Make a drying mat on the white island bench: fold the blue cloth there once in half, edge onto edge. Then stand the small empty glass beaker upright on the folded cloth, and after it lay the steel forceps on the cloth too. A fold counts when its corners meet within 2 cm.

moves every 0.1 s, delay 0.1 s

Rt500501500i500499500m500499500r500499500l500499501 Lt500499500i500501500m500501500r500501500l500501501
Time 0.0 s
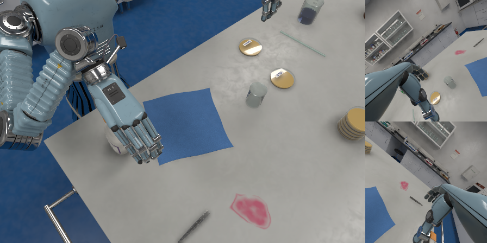C560 R477655332500600500565500424108t516523626i525655627m507655627r489656622l472656603e402658333 L551638432500600500435500576108t516477626i525345627m507345627r489344622l472344603e521648510

R503496503t500508502i500488500m500488500r500488500l501493503e503493500 L497503497500501500500t500492502i500512500m500512500r500512500l500507503
R508490509500501500500t500510502i500488500l500491503e506483500 L494508493500503500500t500490502i500512500l500509503
R513486516500502500500t500510500i500488500m500488500r500488500l500489501e511472502 L491515488500505500500t500490500i500512500m500512500r500512500l500511501
R517483523500503500500t500511499i500488500m500488500r500488500l500489499e514463504 L487521484500507500500t500488500i500512500m500512500r500512500l500511499
R516489533500504500500t500511499i500488500m500488500r500488500l500489499e514459506 L484525480500508500500t500489499i500512500m500512500r500512500l500511499
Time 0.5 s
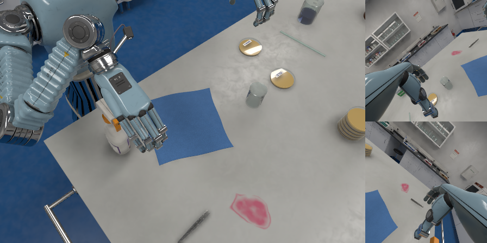C560 R482650337500600500563500422091t516534628i525641627m506641627r489642622l473643607e405651334 L548643428500600500440500580091t516466628i525359627m506359627r489358622l472357607e521650510

R511500541500506499500t500509499i500488500m500488500r500488500l500489500e514459509 L482528477499509500500i500512500m500512500r500512500l500511500
R506509545500507499500t500507499i500488500m500488500r500488500l500488500e513461511 L481529476499510500500t500494499i500512500m500512500r500512500l500512500
R503515547501507500500t500510500i500488500m500488500r500488500l500488500e516463514 L481530475500510500500t500491500i500512500m500512500r500512500l500512500
R500521545501507500500t500512500i500488500m500488500r500488500l500488500e519468517 L481531475500510501500t500488500i500512500m500512500r500512500l500512500
R498527541501507500500t500512500i500495500m500495500r500495500l500495500e521477517 L481532476499510501500t500488500i500505500m500505500r500505500l500505500
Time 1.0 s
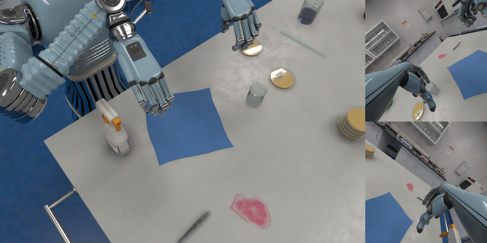C560 R486654361500600500553500415056t516548628i525621627m506621627r489621622l473624606e414629340 L539659415501600501455499589057t516453628i525379627m506379627r489378622l473377606e522659508

R495532535501506500500t500512499i500495500m500495500r500495500l500495500e520481518 L482532477499509500500t500488499i500505500m500505500r500505500l500505500
R492538530501505500500t500504500i500499500m500499500r500497500e516483516 L483533478499509500500t500496500i500501500m500501500r500503500
R490541523501505500500t500504500i500495500m500496500r500497500e515485516 L485534479499508500500t500496500i500505500m500504500r500503500
R488543519501504500500t500505499i500498500m500498500e515488516 L487536481499507500500t500495499i500502500m500502500
R488543515501503501500t500504499e515490516 L489535485499506500500t500496499m500502500
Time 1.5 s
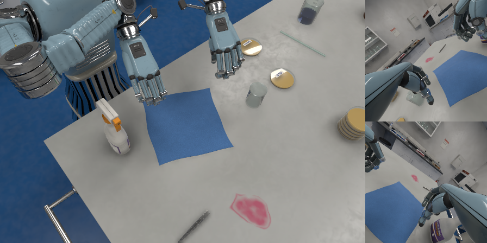C560 R481674377501600500543499410037t516560628i525613627m506614627r489615622l473617606e424618349 L530678402500600500470500595038t516440628i525387627m506386627r489385622l473383606e523669503

R489540513501503501500t500501500e516490517 L492532488500505500500t500496499
R491531511500503500500t500506499i500495499m500497499e516491517 L494526492500503500500t500495500i500504500m500503500
R493522508500502500500t500501500i500501500m500499500e512494513 L496518495499502500500t500499500i500499500m500501500
R496512504i500501500e507496510 L497510497t500501500i500499500m500499500
R498504501 Lm500499500
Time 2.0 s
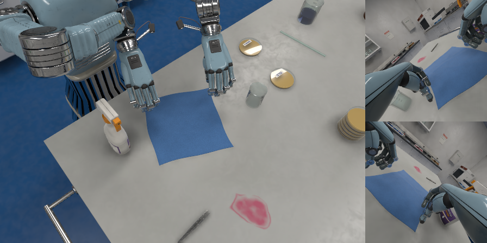C560 R476692383500600500538500408030t516565627i525613627m506612627r489614622l473617606e432614359 L527692397500600500477500597030t516434627i525387627m506388627r489386622l473383606e521679501

Rm500501500 Lm500499500
L500500500
hold
R499506500 L500505500
R499514499 L499513501
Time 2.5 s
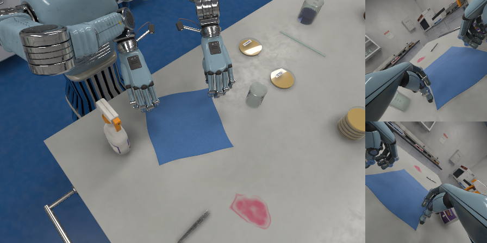C560 R476693383500600500538500408032t516565627i525613627m506613627r489614622l473617606e432613359 L527693397500600500477500597032t516435627i525387627m506387627r489386622l473383606e520679501

R499518499 L499518501
R500519499 L499519501
R499516499 L499517500
R499511500 L500512500
R499509500 L500508500
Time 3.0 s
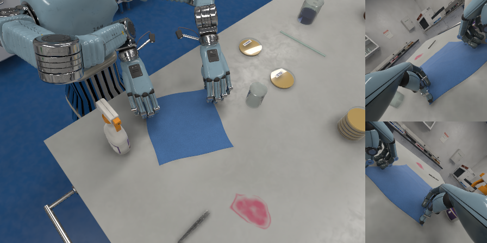C560 R476702382500600500538500408032t516565627i525613627m506613627r489614622l473617606e435620359 L527702397500600500477500597032t516435627i525387627m506387627r489386622l473383606e518684503

R500508500 L499508500
R500507501 L499507500
R500507500i500501501 L500507500
R500507500
hold
Rt500501500i500500502m500500502r500499500l500499500 Lt500499500i500501501m500501500r500501500l500501500
R500506500t500505501i500496501m500496501r500495500l500495500 L499506501t500495502i500505501m500505501r500505500l500505500
R500503500m500495501 L499504501
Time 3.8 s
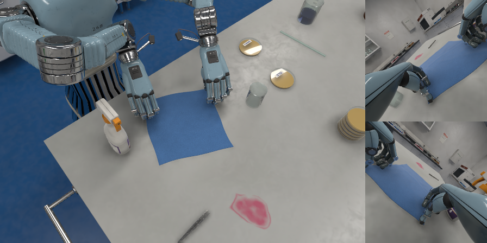C560 R476703382501600499538499408032t516565627i525613627m506613627r489614622l473617606e436621359 L527703397501600499477502597031t516435627i525387627m506387627r489386622l473383606e517685504

R500503501i500495500m500495500r500495500l500495500 L500503500t500496501i500505501m500505500r500505500l500505500
Rt500506499i500495500m500495500r500495500l500495500 Lt500499500i500505500m500505500r500505500l500505500
Ri500495500m500495500r500495500l500495500 Li500505500m500505500r500505500l500505500
Ri500495500m500495500r500495500l500495500 L500504500i500505500m500505500r500505500l500505500
Ri500496500m500495500r500495500l500495500 Li500505500m500505500r500505500l500505500
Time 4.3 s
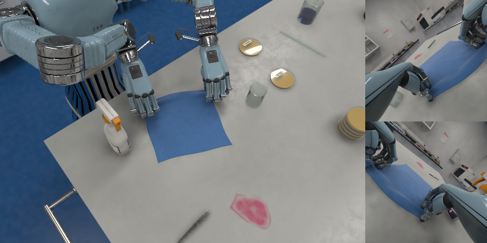C560 R476703383500600500538500408017t516572627i525606627m506605627r489606623l473608606e436621359 L527703397500600500477500597020t516432629i525395628m506395628r489394622l472392606e517684504

Ri500496501m500495501r500495500l500495500 Li500505500m500505500r500505500l500505500
Rt500505500i500496501m500496501r500495500l500495500 Li500505500m500505500r500505500l500505500
R501503500t500506499i500496500m500495500r500495500l500495500 Li500505500m500505500r500505500l500505500
Rt501505500i500495500m500495500r500495500l500495500 Li500505500m500505500r500505500l500505500
Rt501500500i500495500m500495500r500495500l500495500 Li500505500m500505500r500505500l500505500
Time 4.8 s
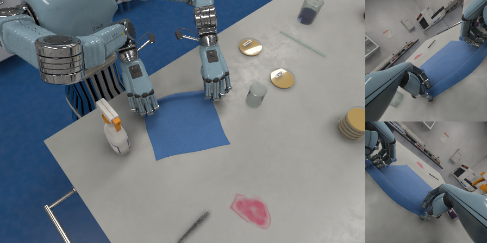C560 R476703383500600500538500408004t515578627i525599627m506597627r489597623l472600606e436621359 L526703397500600500477500597012t516432629i525404628m506404627r489402622l472400606e517684504

Rt501506498i500495500m500495500r500495500l500495500 Li500505500m500505500r500505500l500505500
Ri500495500m500495500r500495500l500495500 Lt501497500i500500499m500500499r500505500l500505500
Ri500495500 Lt501489495i499504498m500502499l500503500
R500503500i499498499m500499499 Lt502481491i498508497m500504498
Rt501513495i498494497m500496498 Lt502474489i497515496m499510498
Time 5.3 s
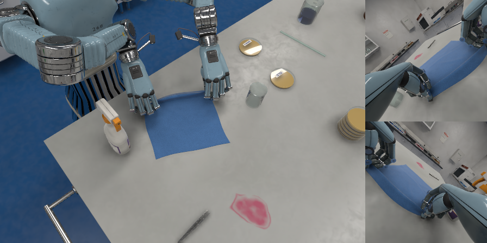C560 R476703383500600500538500408000t516578626i525593627m507594628r489591623l472593606e436621359 L526702397500600500477500597005t516429628i525408627m506408627r489409622l472407606e517684504

Rt502521491i497490496m499493497 Lt502480492i497513496
Rt502522490i497488495m499492497
Li494510496
Rt503520492i498487496 L501503499
hold
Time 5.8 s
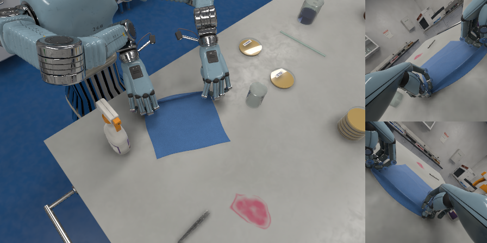C560 R476703383500600500538500408000t515581624i523594626m506594627r489590622l472593606e436621359 L526703397500600500477500597000t516422626i527411627m505411627r489410622l472407606e517685504

Li495512495
hold
Ri497488496
L501502500
R500496498e498495502 L501497499
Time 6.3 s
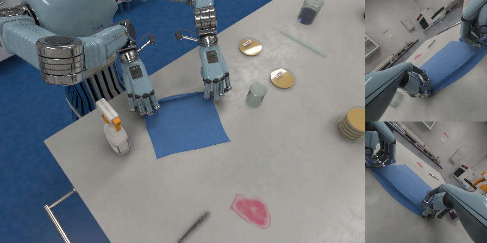C560 R476703383500600500538500408000t516581624i525593626m506594627r489590622l472593606e436621359 L526703397500600500477500597000t515421626i525410627m505411627r489410622l472407606e517685504

R500489497e494490500 L502490497
R500482496e490486498 L502482496
R500479495 L501478496
R500482496 L501481496
R500486497 L500486497
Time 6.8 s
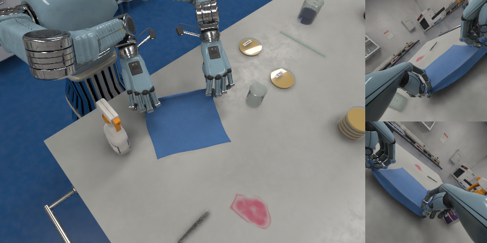C560 R477695381500600500538500408000t516581623i525593626m506594627r489590622l472592606e433616358 L527695395500600500477500597000t514421626i525410627m505411627r489410622l472407606e520681501

R500492498 L500492499
hold
hold
hold
L500500500
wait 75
R500490503 L501490503
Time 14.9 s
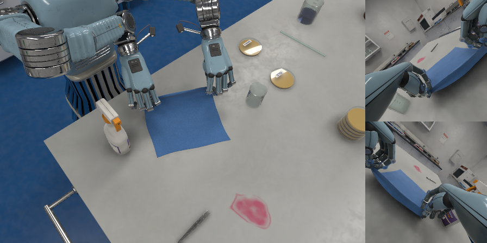C560 R477693380500600500538500408000t516581623i525593627m506594627r489590622l472592606e430613357 L527693395500600500477500597000t514421626i525410627m505411627r489410622l472407606e521679499

R501479506e495484507 L502479506
R503468509e491468516 L503467509
R504460511e488465518 L504459511
R504455513e487471514 L505454513
R504455512e487476513 L504454513
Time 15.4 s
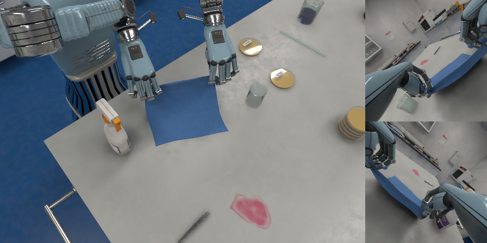C560 R478679384500600500538500408000t516581623i525593627m506594627r489590622l472592606e427602363 L528680398500600500476500597000t514421626i525410627m505411627r489410622l472407606e523672500

R503457511e484472518 L504456511
R502460510e483473518 L503459510
R501467507 L501466507
R500475503 L500473504
R499479501 L500478502
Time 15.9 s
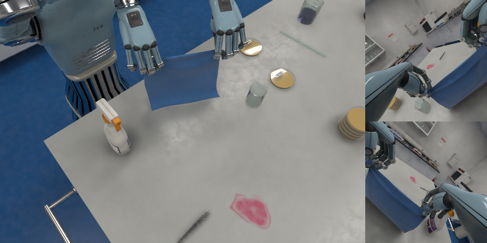C560 R480657390500600500538500408000t516581623i525593627m506594627r489590622l472592606e419589370 L530658404500600500477500597000t514421626i525410627m505411627r489410622l472407606e526658499

R499481501 L500481501
R500492497 L500491497
R502503491 L502502492
R503510489 L503510489
R502513489 L503513489
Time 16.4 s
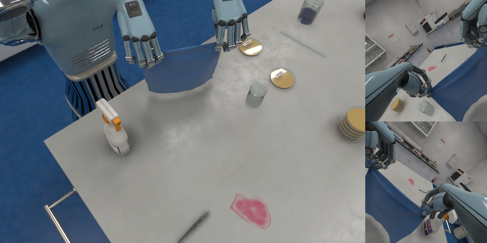C560 R480652388500600500538500408000t516581623i525593627m506594627r489590622l472592606e416589369 L531652402500600500477500597000t514421626i525410627m505411627r489410622l472407606e527654496

R502516488 L503516488
R503519485 L503518485
R504522479 L505521480
R505525475e500513486 L506524475
R506526473 L507525473
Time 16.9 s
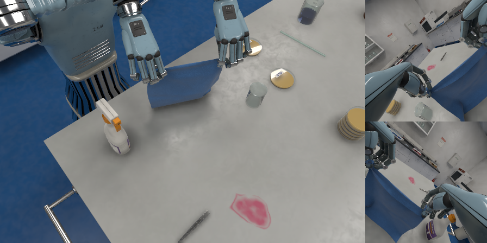C560 R483662379500600500538500408000t516581623i525593627m506594627r489590622l472592606e417595363 L533662393500600500477500597000t514421626i525410627m505411627r489410622l472407606e529659491

R506526472 L507525472
R506527471 L507526472
R506527471 L506526472
R506527472 L507526473
R505527477 L506526477
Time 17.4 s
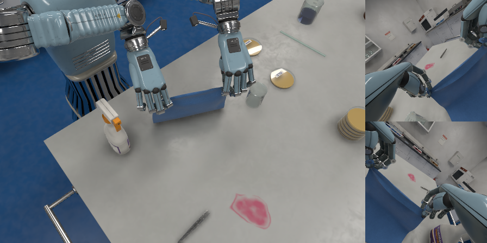C560 R487676364499600500538500408000t516581623i525593627m506594627r489590622l472592606e418604354 L537676378500600500477500597000t514421626i525410627m505411627r489410622l472407606e530668479

R500523495e507510497 L501522495
R496517514 L497516514
R494509522 L495509523
R495506519 L495505520
R497503510 L497502511
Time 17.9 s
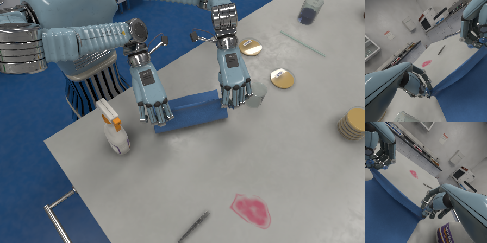C560 R487685365500600500539500408000t516581623i525593627m506594627r489590622l472592606e422608354 L537686379500600500477500597000t514421626i525410627m505411627r489410622l472407606e528671484

R498501503
hold
L500500500
hold
hold
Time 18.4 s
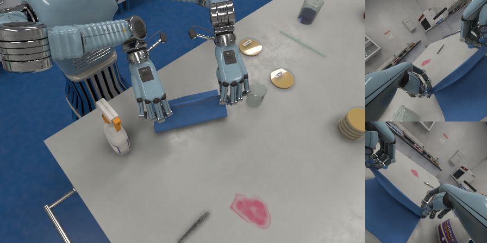C560 R486686368500600500538500408000t516581623i525593627m506594627r489590622l472592606e423608355 L536686382500600500477500597000t514421626i525410627m505411627r489410622l472407606e527671487

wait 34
R498504508 L498504508
R496508516 L496508517
R495510522 L496510522
R495511523 L495511523
R494512523e518503514 L495512524e490504526
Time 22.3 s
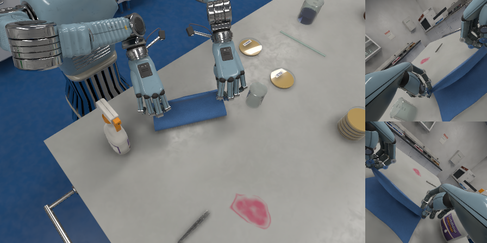C560 R484690375500600500538500408000t516581623i525593627m506594627r489590622l472592606e427609358 L535690389500600499476501597000t514421626i525410627m505411627r489410622l472407606e525672494

R494512524 L495512524
R495513522 L495513523
R496514518 L496514519
R497513509 L498513510
R499511501 L499512500
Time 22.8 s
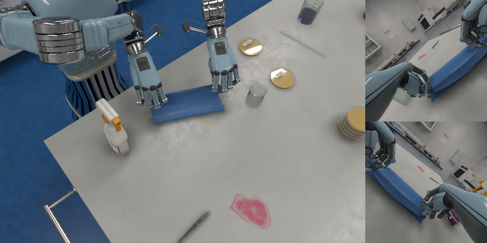C560 R482698386500600500538500408000t516581623i525593627m506594627r489590622l472592606e438613366 L532698400500600499476501597000t514421626i525410627m505411627r489410622l472407606e518675509

R500510495 L501510495
R501508494 L501508495
R500504497 L500504498
L500501500
L500500500
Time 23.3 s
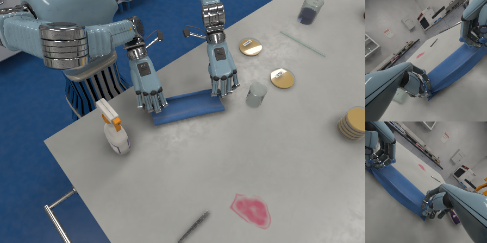C560 R482701384500600500538500408000t516581623i525593627m506594627r489590622l472592606e438616364 L532701399500600500477500597000t514421626i525410627m505411627r489410622l472407606e518677507

hold
Rt502516495l500501500
Rt501511498i498495498m500498499r500505500l500505501 Lt503489496i498505497m501501498r500495500l500495501
Rt501498502i499507500m501508500r500511500l498514501 Lt502501500i500491500m501491500r500491501l499487501
Rt500488502i500516501m501515500r500517500l500516501 Lt502509501i500482500m501482500r500485500l500482500
Rt501486502i500516501m500514500r500515500 Lt501511501i500482500m501482500l500486499
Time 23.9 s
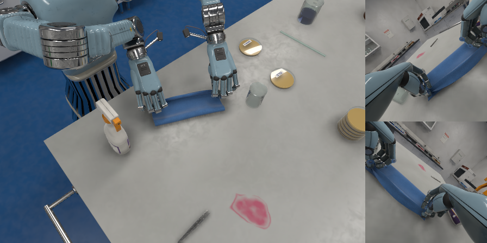C560 R482701384500600500538500408001t516581625i525597627m506599627r489598623l471602607e438616364 L532701399500600500477500597000t516420625i525404627m506405627r489403623l472398607e518677507

Rt500488500m500509500r500510500l501509499 Lt500510501r500489499l501491499
R500500500t500495500i500503500m500503500 Lt499509501i500496500m500495500r500493500
Rt500499500 Lt500502500m500499500
Lt500499500
hold
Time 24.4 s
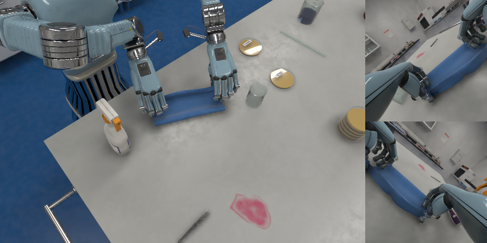C560 R482701384500600500538500408027t516567629i525611628m507611627r489611623l472614607e438616364 L532701399500600500477500597029t515435629i525389627m507389627r489389623l472386606e518677507

Lt501498498
hold
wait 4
R500498500 L500498500
R500492500 L500492500
R499484500 L499484500
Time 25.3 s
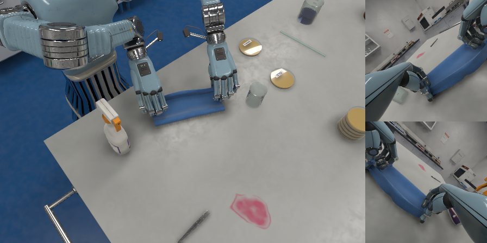C560 R482701384500600500538500408026t516568627i525610628m507611627r489611623l472614607e438616364 L533701399500600500477500597027t516433626i525389627m507389627r489389623l473386606e518677507

R499477500 L499477500
R499473500e488482501 L499472500
R500471500e487480502 L500470500
R500472500 L500472501
R500477500 L499477500
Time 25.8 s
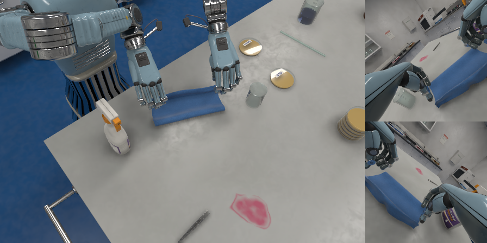C560 R482689384500600500538500408026t516568627i525610628m507611627r489611623l472614607e433607364 L533689399500600500477500597027t517433626i525389627m507389627r489389623l473386606e521670505

R500484500 L499484500
R500491500 L500492500
hold
hold
L500499500
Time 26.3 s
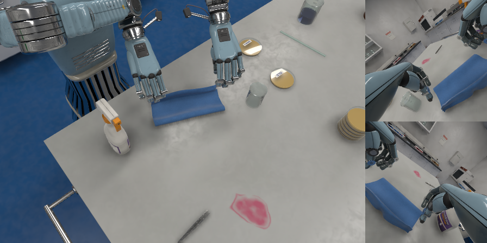C560 R482681384500600500538500408026t516568627i525610628m507611627r489611623l472614607e429603364 L532681399500600500477500597027t517433626i525389627m507389627r489389623l473386606e523666504

R500499498t500498500i500502500m500502500r500503500l501502500 L500499500t500506501i500494500m500494500r500494500l500494500
R501493493500499500500 L502499499t500518501i500482500m500483500r500484500l500483500
R504484487500498500500t500498500 L504499499t500529500i500472500m500475500r500473500l500472500
R507475479500497500500 L506499498500499500500t500527501i500468500m500469500r500472502l500469499
R509468473500495500500 L508498498500498500500t500522500m500477500r500476499
R511467467500494500500 L510498498500498500500t500513499m500487499l501493500
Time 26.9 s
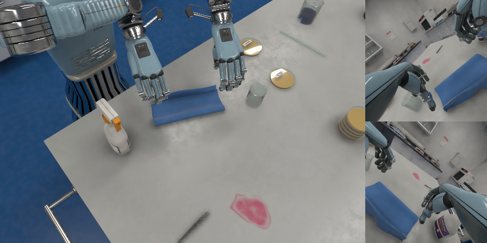C560 R484675379500600500541500409030t516565627i525612628m507612627r489614623l473616607e423601360 L534681398500600500476500597080t517458628i525361628m507363628r489362624l472355607e523666504

R512469461500494500500e468496485 L511497498500498500500t500509498l501501501
R513476456500494499500e471501485 L513497497500497500500i500499500l500499500
R513482454500494499500e475506484 L515497496500497500500
R513489452499494499500e480510484 L517497496500497499500
R513494450499494499500e484513485 L517498496500497499500t500500499
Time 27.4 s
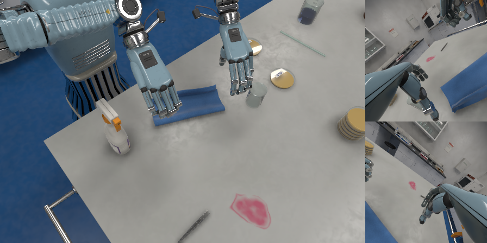C560 R493659355499600501552501415030t516565627i525612628m507612627r489614623l473616607e406602350 L542679397500600500471500596106t517472627i525350628m507350627r489349622l473348606e525665500

R513498449500494499500e487515486 L518499496500497500500l500501501
R513501449500494499500e491516487 L519499496500496500500
R514503450499494499500e495516489 L518499496500496500500
R513504450499494499500e498516490 L518500496500497499500l500499500
R513508450499494499500e501517491 L518501496500497499500
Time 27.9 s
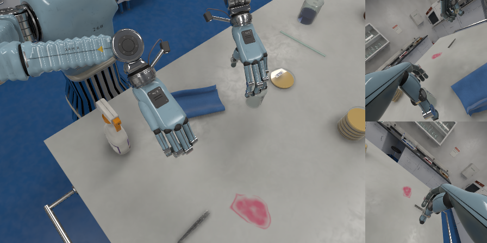C560 R500659330499600500561501421031t516565627i525612628m507612627r489614623l473616607e402609344 L552679395499600500466500594106t517472627i525350628m507350627r489349622l472348606e526665497

R513512451499495499500 L517500495500497500500
R513519454500495499500 L515502496500497500500
R513525456500495499500 L514501496
R512532461499496499500 L512501497500498499500
R510537467499497499500 L510501498
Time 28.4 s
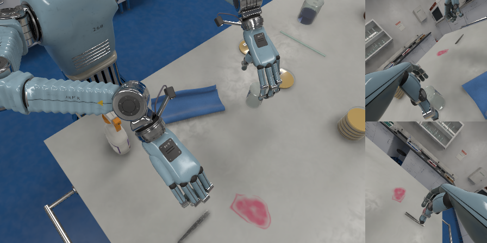C560 R508666303499600501569501428031t516565627i525612628m507612627r489614623l473616607e406620340 L561680393500600500461500592106t517472627i525350628m507350627r489349622l473349607e527665493

R509539472499497499500 L509501498499498500500
R508537477499497499500e513523499 L508500498
R507529483 L505500499500499500500
R504520489500499499500 L503500500
R502511495 L502500500
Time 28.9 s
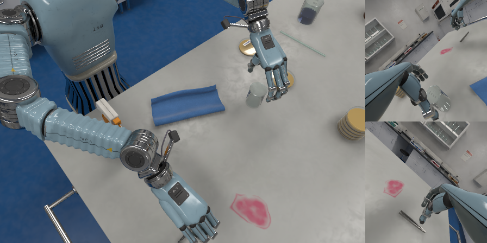C560 R513685288499600500573501432031t516565627i525612628m507612627r489614623l473616607e414633339 L566680392500600500459500591106t517472627i525350628m507350627r489349622l473349607e528665490

hold
hold
hold
L497507502
L495515503
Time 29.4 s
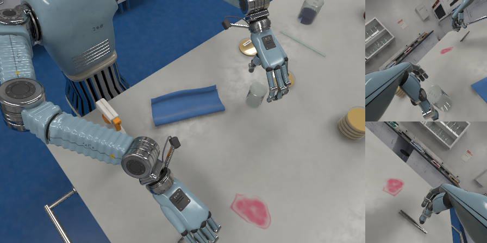C560 R514688287500600500574500432031t516565627i525612628m507612627r489614623l473616607e415636339 L566681392500600500458500591106t517472627i525350628m507350627r489349622l473349607e528665490

R500500501 L497518502
L499519501
L499518500
L499515500
L499509500
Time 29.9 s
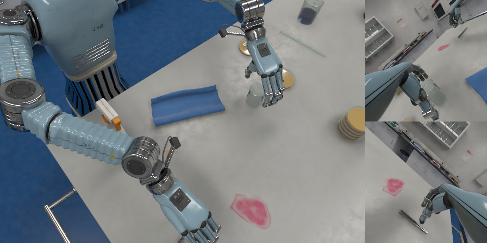C560 R514688287500600500574500432031t516565627i525612628m507612627r489614623l473616607e415636339 L565690392500600500458500591106t517472627i525350628m507350627r489349622l473349607e526670493

hold
hold
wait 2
Lt500498501i500505500m500505500r500505500l500502500
Lt499497502l500504499
Li500505500m500505500r500505500
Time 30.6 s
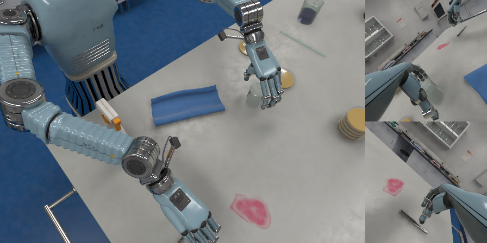C560 R514688287500600500574500432031t516565627i525612628m507612627r489614623l473616607e415636339 L565692392500600500458500591102t517471627i525353628m507353627r489352622l473351608e526671493

Lt500495501i500505500m500505500r500505500
Lt500494499i500505500m500505500r500505500l499503498
Li500505500m500505500r500505500l500505500
Li500505500m500505500r500505500l500505500
Lt500497499i500505500m500505500r500505500l500505500
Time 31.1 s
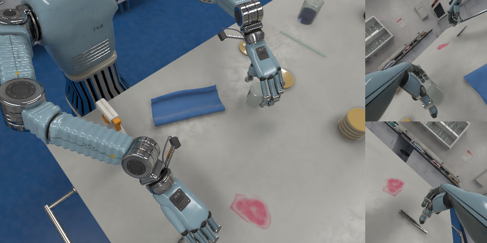C560 R514688287500600500574500432031t516565627i525612628m507612627r489614623l473616607e415636339 L565692392500600500458500591088t516465628i525360627m507360627r489359622l473357606e526671493

Lt500498500i500505500m500505500r500505500l500505500
Lt500502499i500505500m500505500r500505500l500505500
Lt500504499i500505500m500505500r500505500l500505500
Li500505500m500505500r500505500l500505500
Li500505500m500505500r500505500l500504500
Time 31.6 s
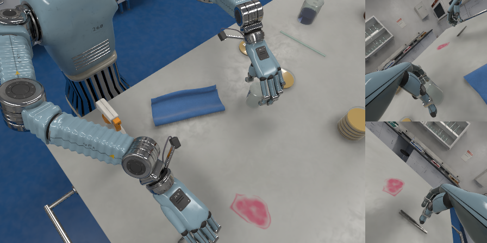C560 R514688287500600500574500432031t516565627i525612628m507612627r489614623l473616607e415636339 L565692392500600500458500591081t516466626i525368627m507368627r489367622l473366606e526671493

Li500505500m500505500r500505500l500504500
Li500505500m500505500r500505500l500504500
Li500505500m500505500r500505500l500504500
Li500505500m500505500r500505500l500505500
Li500505500m500505500r500505500l500505500
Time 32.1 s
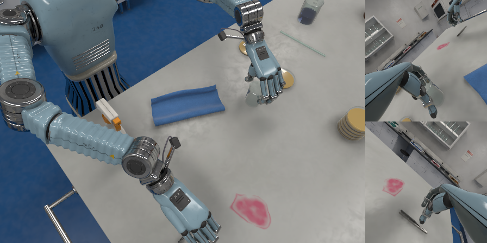C560 R514688287500600500574500432031t516565627i525612628m507612627r489614623l473616607e415636339 L565692392500600500458500591075t516467626i525376627m507376627r489375622l473373606e526671493

Li500505500m500505500r500505500l500505500
Li500505500m500505500r500505500l500505500
Li500505500m500505500r500505500l500505500
Li500505500m500505500r500505500l500505500
Li500505500m500501500r500505500l500505500
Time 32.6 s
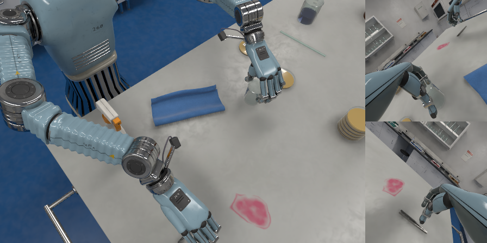C560 R514688287500600500574500432031t516565627i525612628m507612627r489614623l473616607e415636339 L565692392500600500458500591067t516467626i525384627m507384627r489383622l473381606e526671493

Lt500497501i500500499r500504500
Lt500495501i500501500
Lt500493502m500501500
Lt500495501i500503500
Lm500502500l500501500
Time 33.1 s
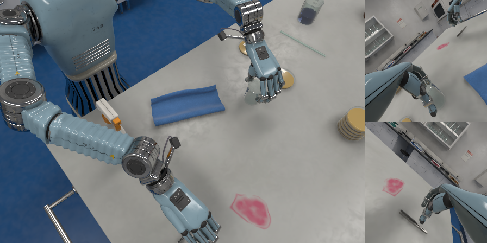C560 R514688287500600500574500432031t516565627i525612628m507612627r489614623l473616607e415636339 L565692392500600500458500591064t516464627i525384628m507383627r489388622l473385606e526671493

Lt500498500i499504499
Lm500503499
hold
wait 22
L500495501
L500488501
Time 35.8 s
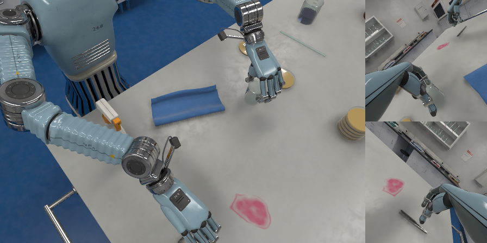C560 R514688287500600500574500432031t516565627i525612628m507612627r489614623l473616607e415636339 L565692392500600500458500591063t516464627i525384627m507384627r489388622l473386606e526671493

L500480500
L498474499
L492469500500501500500
L484467500500502500500
L469476499500504500500
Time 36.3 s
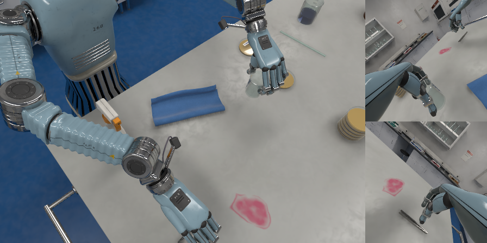C560 R514688287500600500574500432031t516565627i525612628m507612627r489614623l473616607e415636339 L563679392500600500459500591063t516464627i525384627m507384627r489388622l473386606e527666492

L457489499500506500500
L451497499500508500500
L449500499500508500500
L449501499500508501500
L451503498500508501500
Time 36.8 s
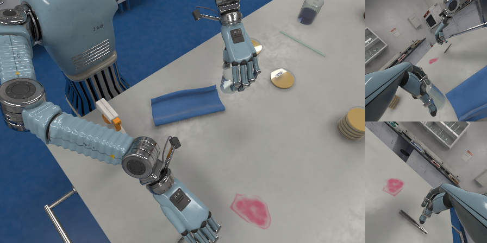C560 R514688287500600500574500432031t516565627i525612628m507612627r489614623l473616607e415636339 L536675391501600500472500596063t516464627i525384627m507384627r489388622l473386606e527663494

L461513499500506501500
L473523499500504501500
L486528500
L495526500
L499520500500501501500
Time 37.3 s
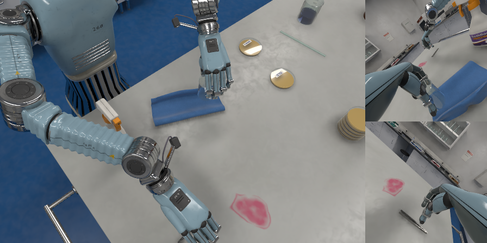C560 R514688287500600500574500432031t516565627i525612628m507612627r489614623l473616607e415636339 L524685390500600500478500598063t516464627i525384627m507384627r489388622l473386606e526668495

L500513500
L500509500
L499508500
hold
hold
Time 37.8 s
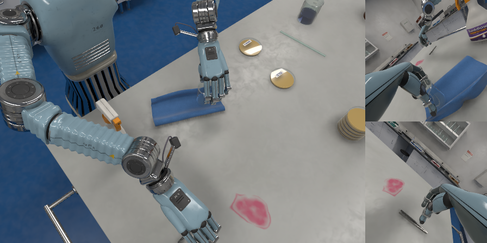C560 R514688287500600500574500432031t516565627i525612628m507612627r489614623l473616607e415636339 L523692390500600500479500598063t516464627i525384627m507384627r489388622l473386606e524672497

L500499501
hold
L500499500
L500497498
L500495496
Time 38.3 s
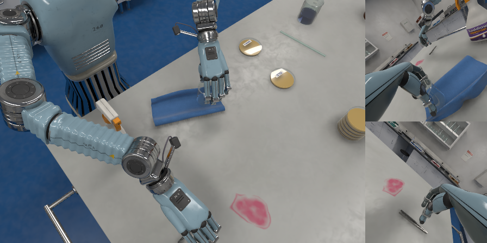C560 R514688287500600500574500432031t516565627i525612628m507612627r489614623l473616607e415636339 L524691390500600500479500598063t516464627i525384627m507384627r489388622l473386606e524672497

L501495494
L502498493t500499500i500503500m500502500
L501502494500500499500
L500505497
L500503499
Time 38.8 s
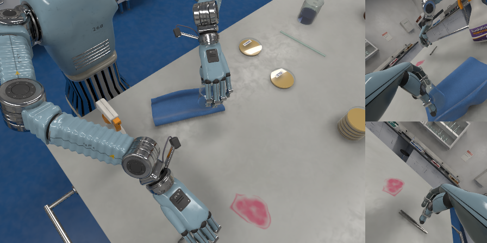C560 R514688287500600500574500432031t516565627i525612628m507612627r489614623l473616607e415636339 L524691387500600500479500598063t516464627i525384627m507384627r489388622l473386606e525672494

L500501500
Lt500497500i500505500m500503500r500502500l500502500
hold
Li500503500l500501500
Lt500499501i500501500m500501500r500499500l500499500
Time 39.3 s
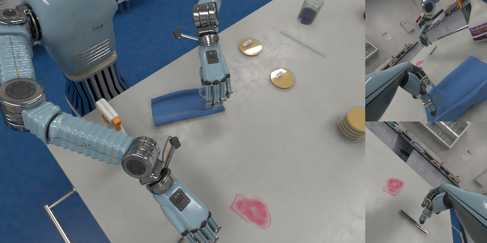C560 R514688287500600500574500432031t516565627i525612628m507612627r489614623l473616607e415636339 L524692386500600500479500598063t516464627i525385628m507384628r489389622l473387606e525673493

Lt500502500i500499499m500499499r500497500l500497500
Lt500504501i500497500m500497500r500495500l500495500
Lt500504501i500495499m500495499r500494500l500494500
Lt500512499i499471500m500473500r500478502l500473500
Lm500474499r500470500l501472502
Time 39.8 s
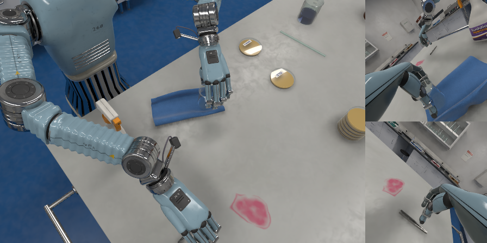C560 R514688287500600500574500432031t516565627i525612628m507612627r489614623l473616607e415636339 L524692387500600500479500598072t516467628i525379628m507379627r489383622l473380607e525673494

Lm500480499r500477500
Lt500501499i500495499r500487498
Lt500495500l499496498
Lt500492501l499496498
Lt500495502
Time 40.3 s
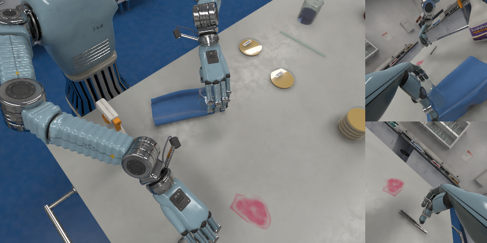C560 R514688287500600500574500432031t516565627i525612628m507612627r489614623l473616607e415636339 L524692387500600500479500598103t516474626i525354628m507354627r489354622l473352607e525673494

hold
Lt500500501
Lt500499500
Lt500499500
hold
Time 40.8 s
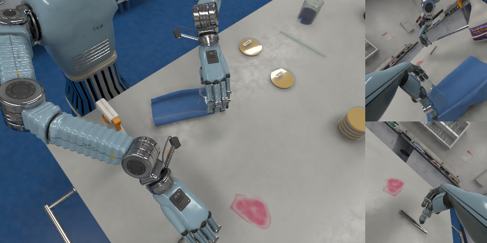C560 R514688287500600500574500432031t516565627i525612628m507612627r489614623l473616607e415636339 L524692387500600500479500598099t516470628i525354628m507354627r489353622l473350606e525673494

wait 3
L500498500
L500491500
L500482500
L499474500
L500469501
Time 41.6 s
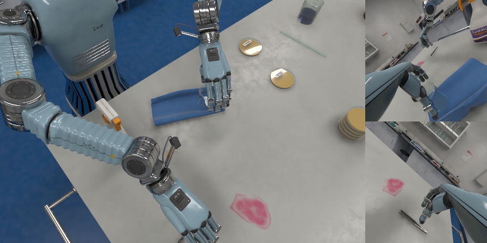C560 R514688287500600500574500432031t516565627i525612628m507612627r489614623l473616607e415636339 L525688386500600500479500598098t516469628i525354628m507354627r489353622l473350606e526671493

L503464504500499500500
L508462510500497500500
L517471521500494500500
L527482530500492500500
L532489535500490500500e491494530
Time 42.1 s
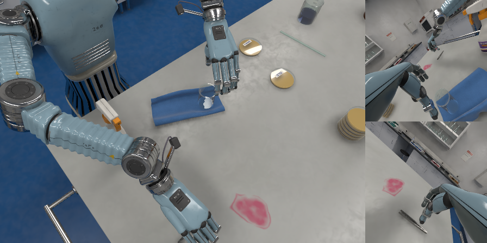C560 R514688287500600500574500432031t516565627i525612628m507612627r489614623l473616607e415636339 L528670391500600500474500597098t516469628i525354627m507354627r489353622l473350606e528660494

L533491536500489500500
L531493535501490500500
L529493533501491500500
L523495526501493500500
L515497517501495500500
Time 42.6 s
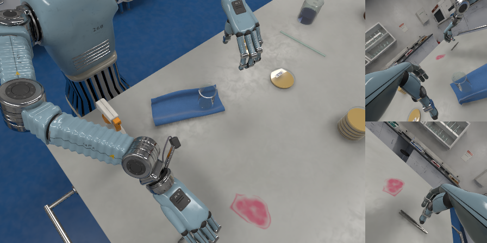C560 R514688287500600500574500432031t516565627i525612628m507612627r489614623l473616607e415636339 L545665411500600499457501590098t516469628i525354627m507354627r489353622l473350606e522660508

L507498509
L502499503
hold
hold
R500508501500501500500
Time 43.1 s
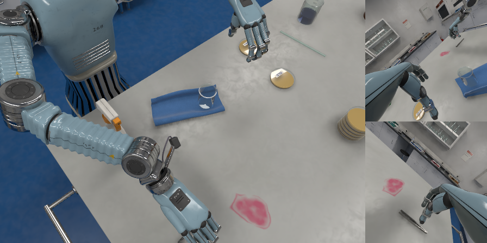C560 R514688287500600500574500432031t516565627i525612628m507612627r489614623l473616607e415636339 L549664415500600500453500588098t516469628i525354627m507354627r489353622l473350606e521660510

R500516502500502500500
R500523502500503500500 L500500500
R500524501500503500500
R500520501
R500515501
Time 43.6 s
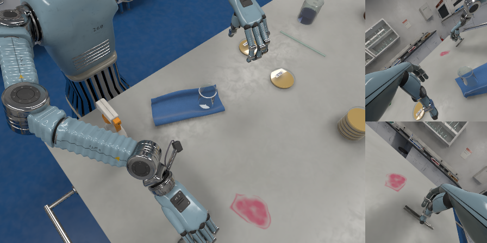C560 R514698288500600500571501429031t516565627i525612628m507612627r489614623l473616607e416641338 L549664415500600500453500588098t516469628i525354627m507354627r489353622l473350606e521660510

R499511501
R499508500
R499507500
R500507500
hold
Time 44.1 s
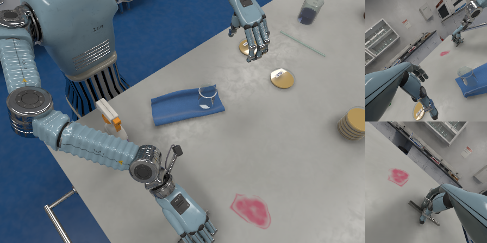C560 R514703288500600500571500429030t516565627i525612627m507612627r489614623l473616607e416643338 L549664415500600500453500588098t516469628i525354627m507354627r489353622l473350606e521660510

R499505501
Ri500501501
Ri500502501
Rt500504501i500496501m500495500r500495500l500496500
Rt500505501
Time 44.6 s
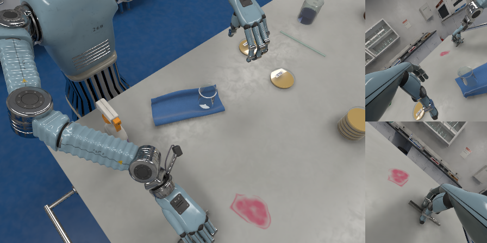C560 R514703288501600500571499429029t516566627i525612627m507612627r489613623l473615607e416643338 L549664416500600500453500588098t516469628i525354627m507354627r489353622l473350606e521660510

Rt500504501i500495500m500495500r500495500l500496500
R499505501500500501500t500505499i500495500m500495500r500495500l500496500
Ri500495500m500495500r500495500l500496500
Ri500495501m500495500r500495500l500496500
Rm500495500r500495500l500495500
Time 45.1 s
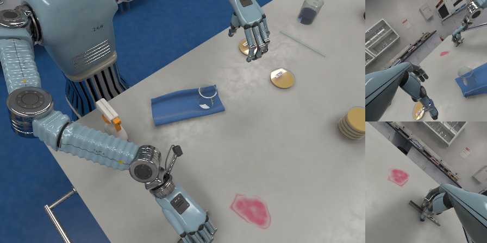C560 R514703288501600499571499429016t516573627i525607627m507604627r489605623l473609607e416643338 L549664416500600500453500588098t516469628i525354627m507354627r489353622l473350606e521660510

R499504501i500495501m500495500r500495500l500495500
Rt500499500i500495500m500495500r500495500l500495500
Rt500495502i500494500m500495500r500495500l500495500
Ri500494500m499500500r500495500l500495500
R499506500i500495500m500501500l500495500
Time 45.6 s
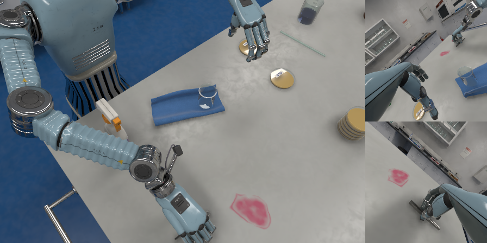C560 R514702288500600500571500429008t516573628i525599628m506597627r489596623l473600607e416643338 L549664416500600500453500588098t516469628i525354627m507354627r489353622l473350606e521660510

Rt500499500i500500499m500499500r500496500l500495500
Rt500500499i499500499
hold
Rt500505498i499494500m500494500l500497500
hold
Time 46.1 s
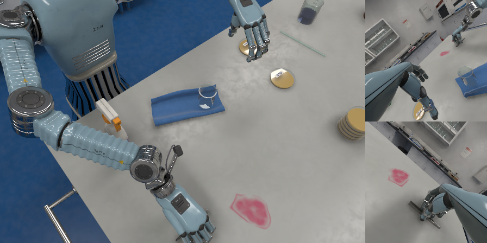C560 R514703288500600500571500429008t516573627i525598627m507597628r489593623l472595607e416643338 L549664416500600500453500588098t516469628i525354627m507354627r489353622l473350606e521660510

Ri500495500
hold
R498504501
R498499501e501496500
R499493500e501493501
R499482500e498488501
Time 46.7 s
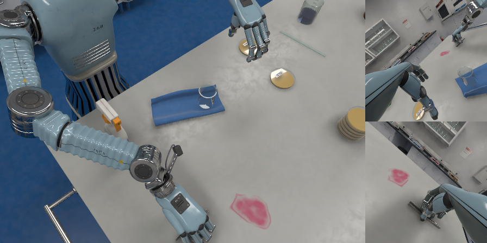C560 R514702288500600500571500429006t516573627i525595628m507595629r489592623l472593607e416642338 L549664415500600500453500588098t516469628i525354627m507354627r489353622l473350606e521660510

R499473500
R500464500
R500459500
R500457501t501505499m499495498
R499457504500501500500
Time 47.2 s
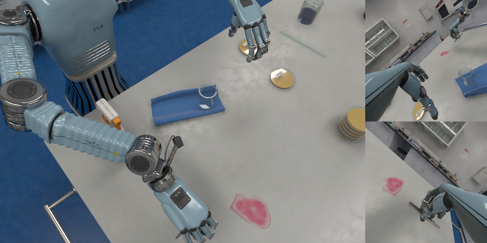C560 R514687288500600500571500429006t516573627i525595628m507595629r489592623l472593607e415635339 L549664415500600500453500588098t516469628i525354627m507354627r489353622l473350606e521660510

R498462514500503500500
R496469527500504500500e491474504
R494481540500506500500e488474504
R493493548501507500500e491476505
R493500551501508501500
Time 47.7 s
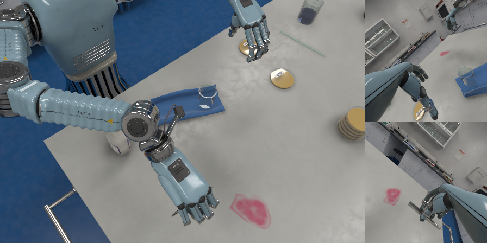C560 R512669299501600499566499425006t516572627i525595628m506594628r489592623l472593607e411623341 L549664415500600500453500588098t516469628i525354627m507354627r489353622l473350606e521660510

R493501552501508501500
R493501553501508501500
R493501552501508501500
R493500552500507501500e513486513
R494501553500507501500e516485516
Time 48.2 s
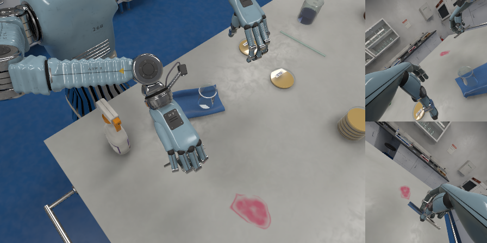C560 R507669330501600500553499415006t516572627i525595628m506594628r489592623l472593607e413612346 L549664415500600500453500588098t516469628i525354627m507354627r489353622l473350606e521660510

R493501553501508501500e519487517
R493500553501508501500e522489519
R493501552501508501500e524490521
R493502552501508501500e525490524
R494501553501508501500
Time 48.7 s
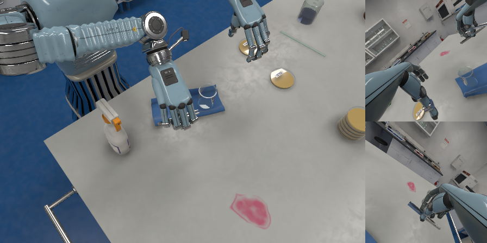C560 R502669358501600500539499408006t516572627i525595628m506594628r489592623l472593607e424606358 L549664415500600500453500588098t516469628i525354627m507354627r489353622l473350606e521660510

R493504551501507501500
R494514542500506501500
R496525531500505501500
R498532518
R499535507501501500500e513515503
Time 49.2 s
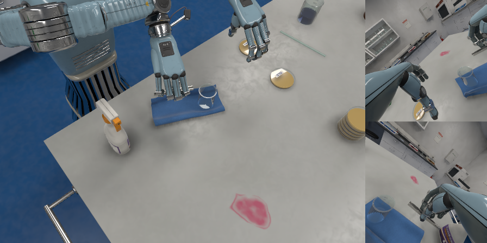C560 R499675379500600499529499404006t516572627i525595628m506594628r489592623l472593607e435606368 L549664416500600500453500588098t516469628i525354627m507354627r489353622l473350606e521660510

R499535502
R499534501
R499532500
R499529500
R499521500
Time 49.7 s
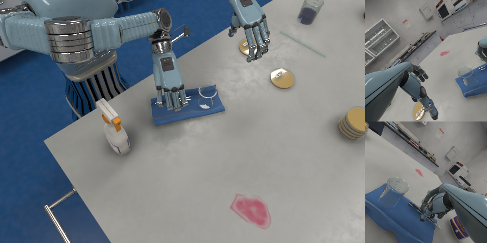C560 R499693381500600500528500404006t516572627i525595628m506594628r489592623l472593607e442616368 L549664416500600500453500588098t516469628i525354627m507354627r489353622l473350606e521660510

R500513500
R500509500
R499508500
hold
hold
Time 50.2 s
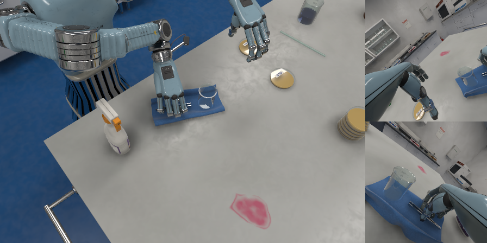C560 R499702381500600500528500404006t516572627i525595628m506594628r489592623l472593607e444621368 L549664416500600500453500588098t516469628i525354627m507354627r489353622l473350606e521660510

hold
R500500500
Rt500504499m500497498
Rt500502500i500502499m501502499r500504500l499505500
Rt500499501i500510500m500508500r500511500l500512501
Rt500495500i501514500m500514500r500514500l498518500
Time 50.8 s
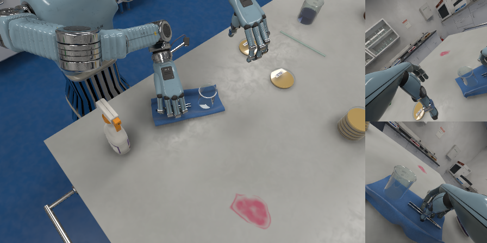C560 R499702381500600500528500404007t516572627i525596627m506594628r489593623l472594607e444622368 L549664416500600500453500588098t516469628i525354627m507354627r489353622l473350606e521660510

Rt500495499i500513500m500513499r500512500l501516499
Rt500496499m500510499r500510500l501510499
Ri499503500
Rm500502500
hold
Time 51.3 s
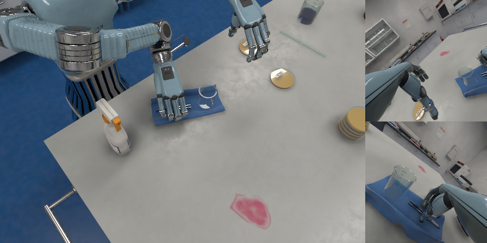C560 R499702381500600500528500404026t516569628i525611627m507611627r489611623l472614607e444622368 L549664416500600500453500588098t516469628i525354627m507354627r489353622l473350606e521660510

hold
hold
hold
hold
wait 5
R499498500
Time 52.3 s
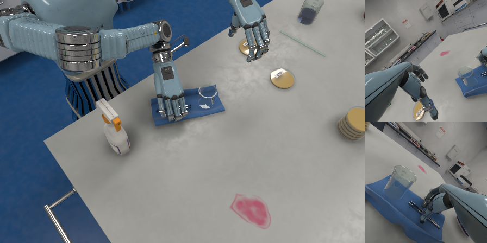C560 R499702381500600500528500404028t516567627i525611627m507611627r489612623l473614607e444622368 L549664416500600500453500588098t516469628i525354627m507354627r489353622l473350606e521660510

R499491500
R499482500e495486502
R499475499
R498469499
R497463498
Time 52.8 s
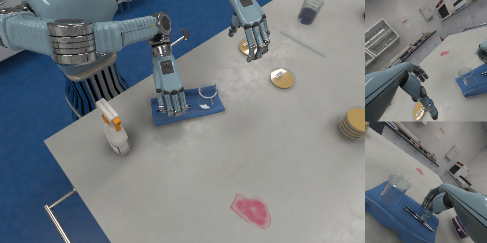C560 R499693381500600500528500404028t516567627i525611627m507611627r489612623l473614607e442617368 L549664416500600500453500588098t516469628i525354627m507354627r489353622l473350606e521660510

R496458496
R495456496
R495459496e483477501
R496468497
R497477498
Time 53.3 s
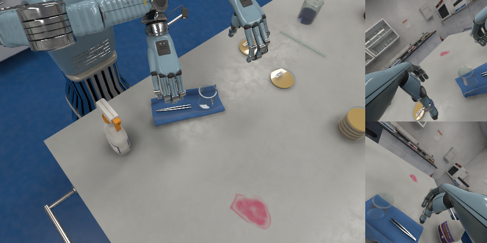C560 R496671379500600500528500404028t516567627i525611627m507611627r489612623l473614607e433605367 L549664415500600500453500588098t516469628i525354627m507354627r489353622l473350606e521660510

R498488499
hold
hold
hold
hold
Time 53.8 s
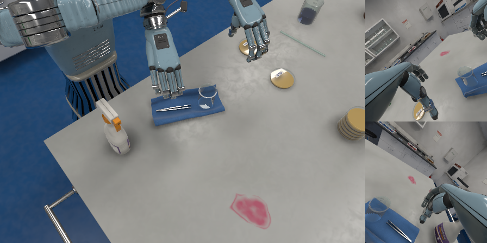C560 R496667378500600500528500404028t516567627i525611627m507611627r489612623l473614607e430602367 L549664416500600500453500588098t516469628i525354627m507354627r489353622l473350606e521660510

hold
hold
hold
hold
hold
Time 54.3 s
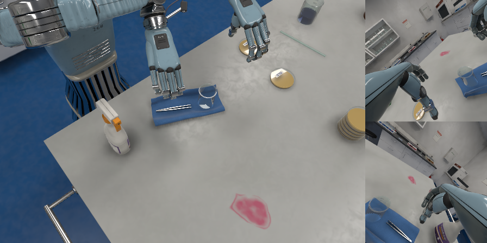C560 R496667378500600500528500404028t516567627i525611627m507611627r489612623l473614607e431602367 L549664416500600500453500588098t516469628i525354627m507354627r489353622l473350606e521660510

done
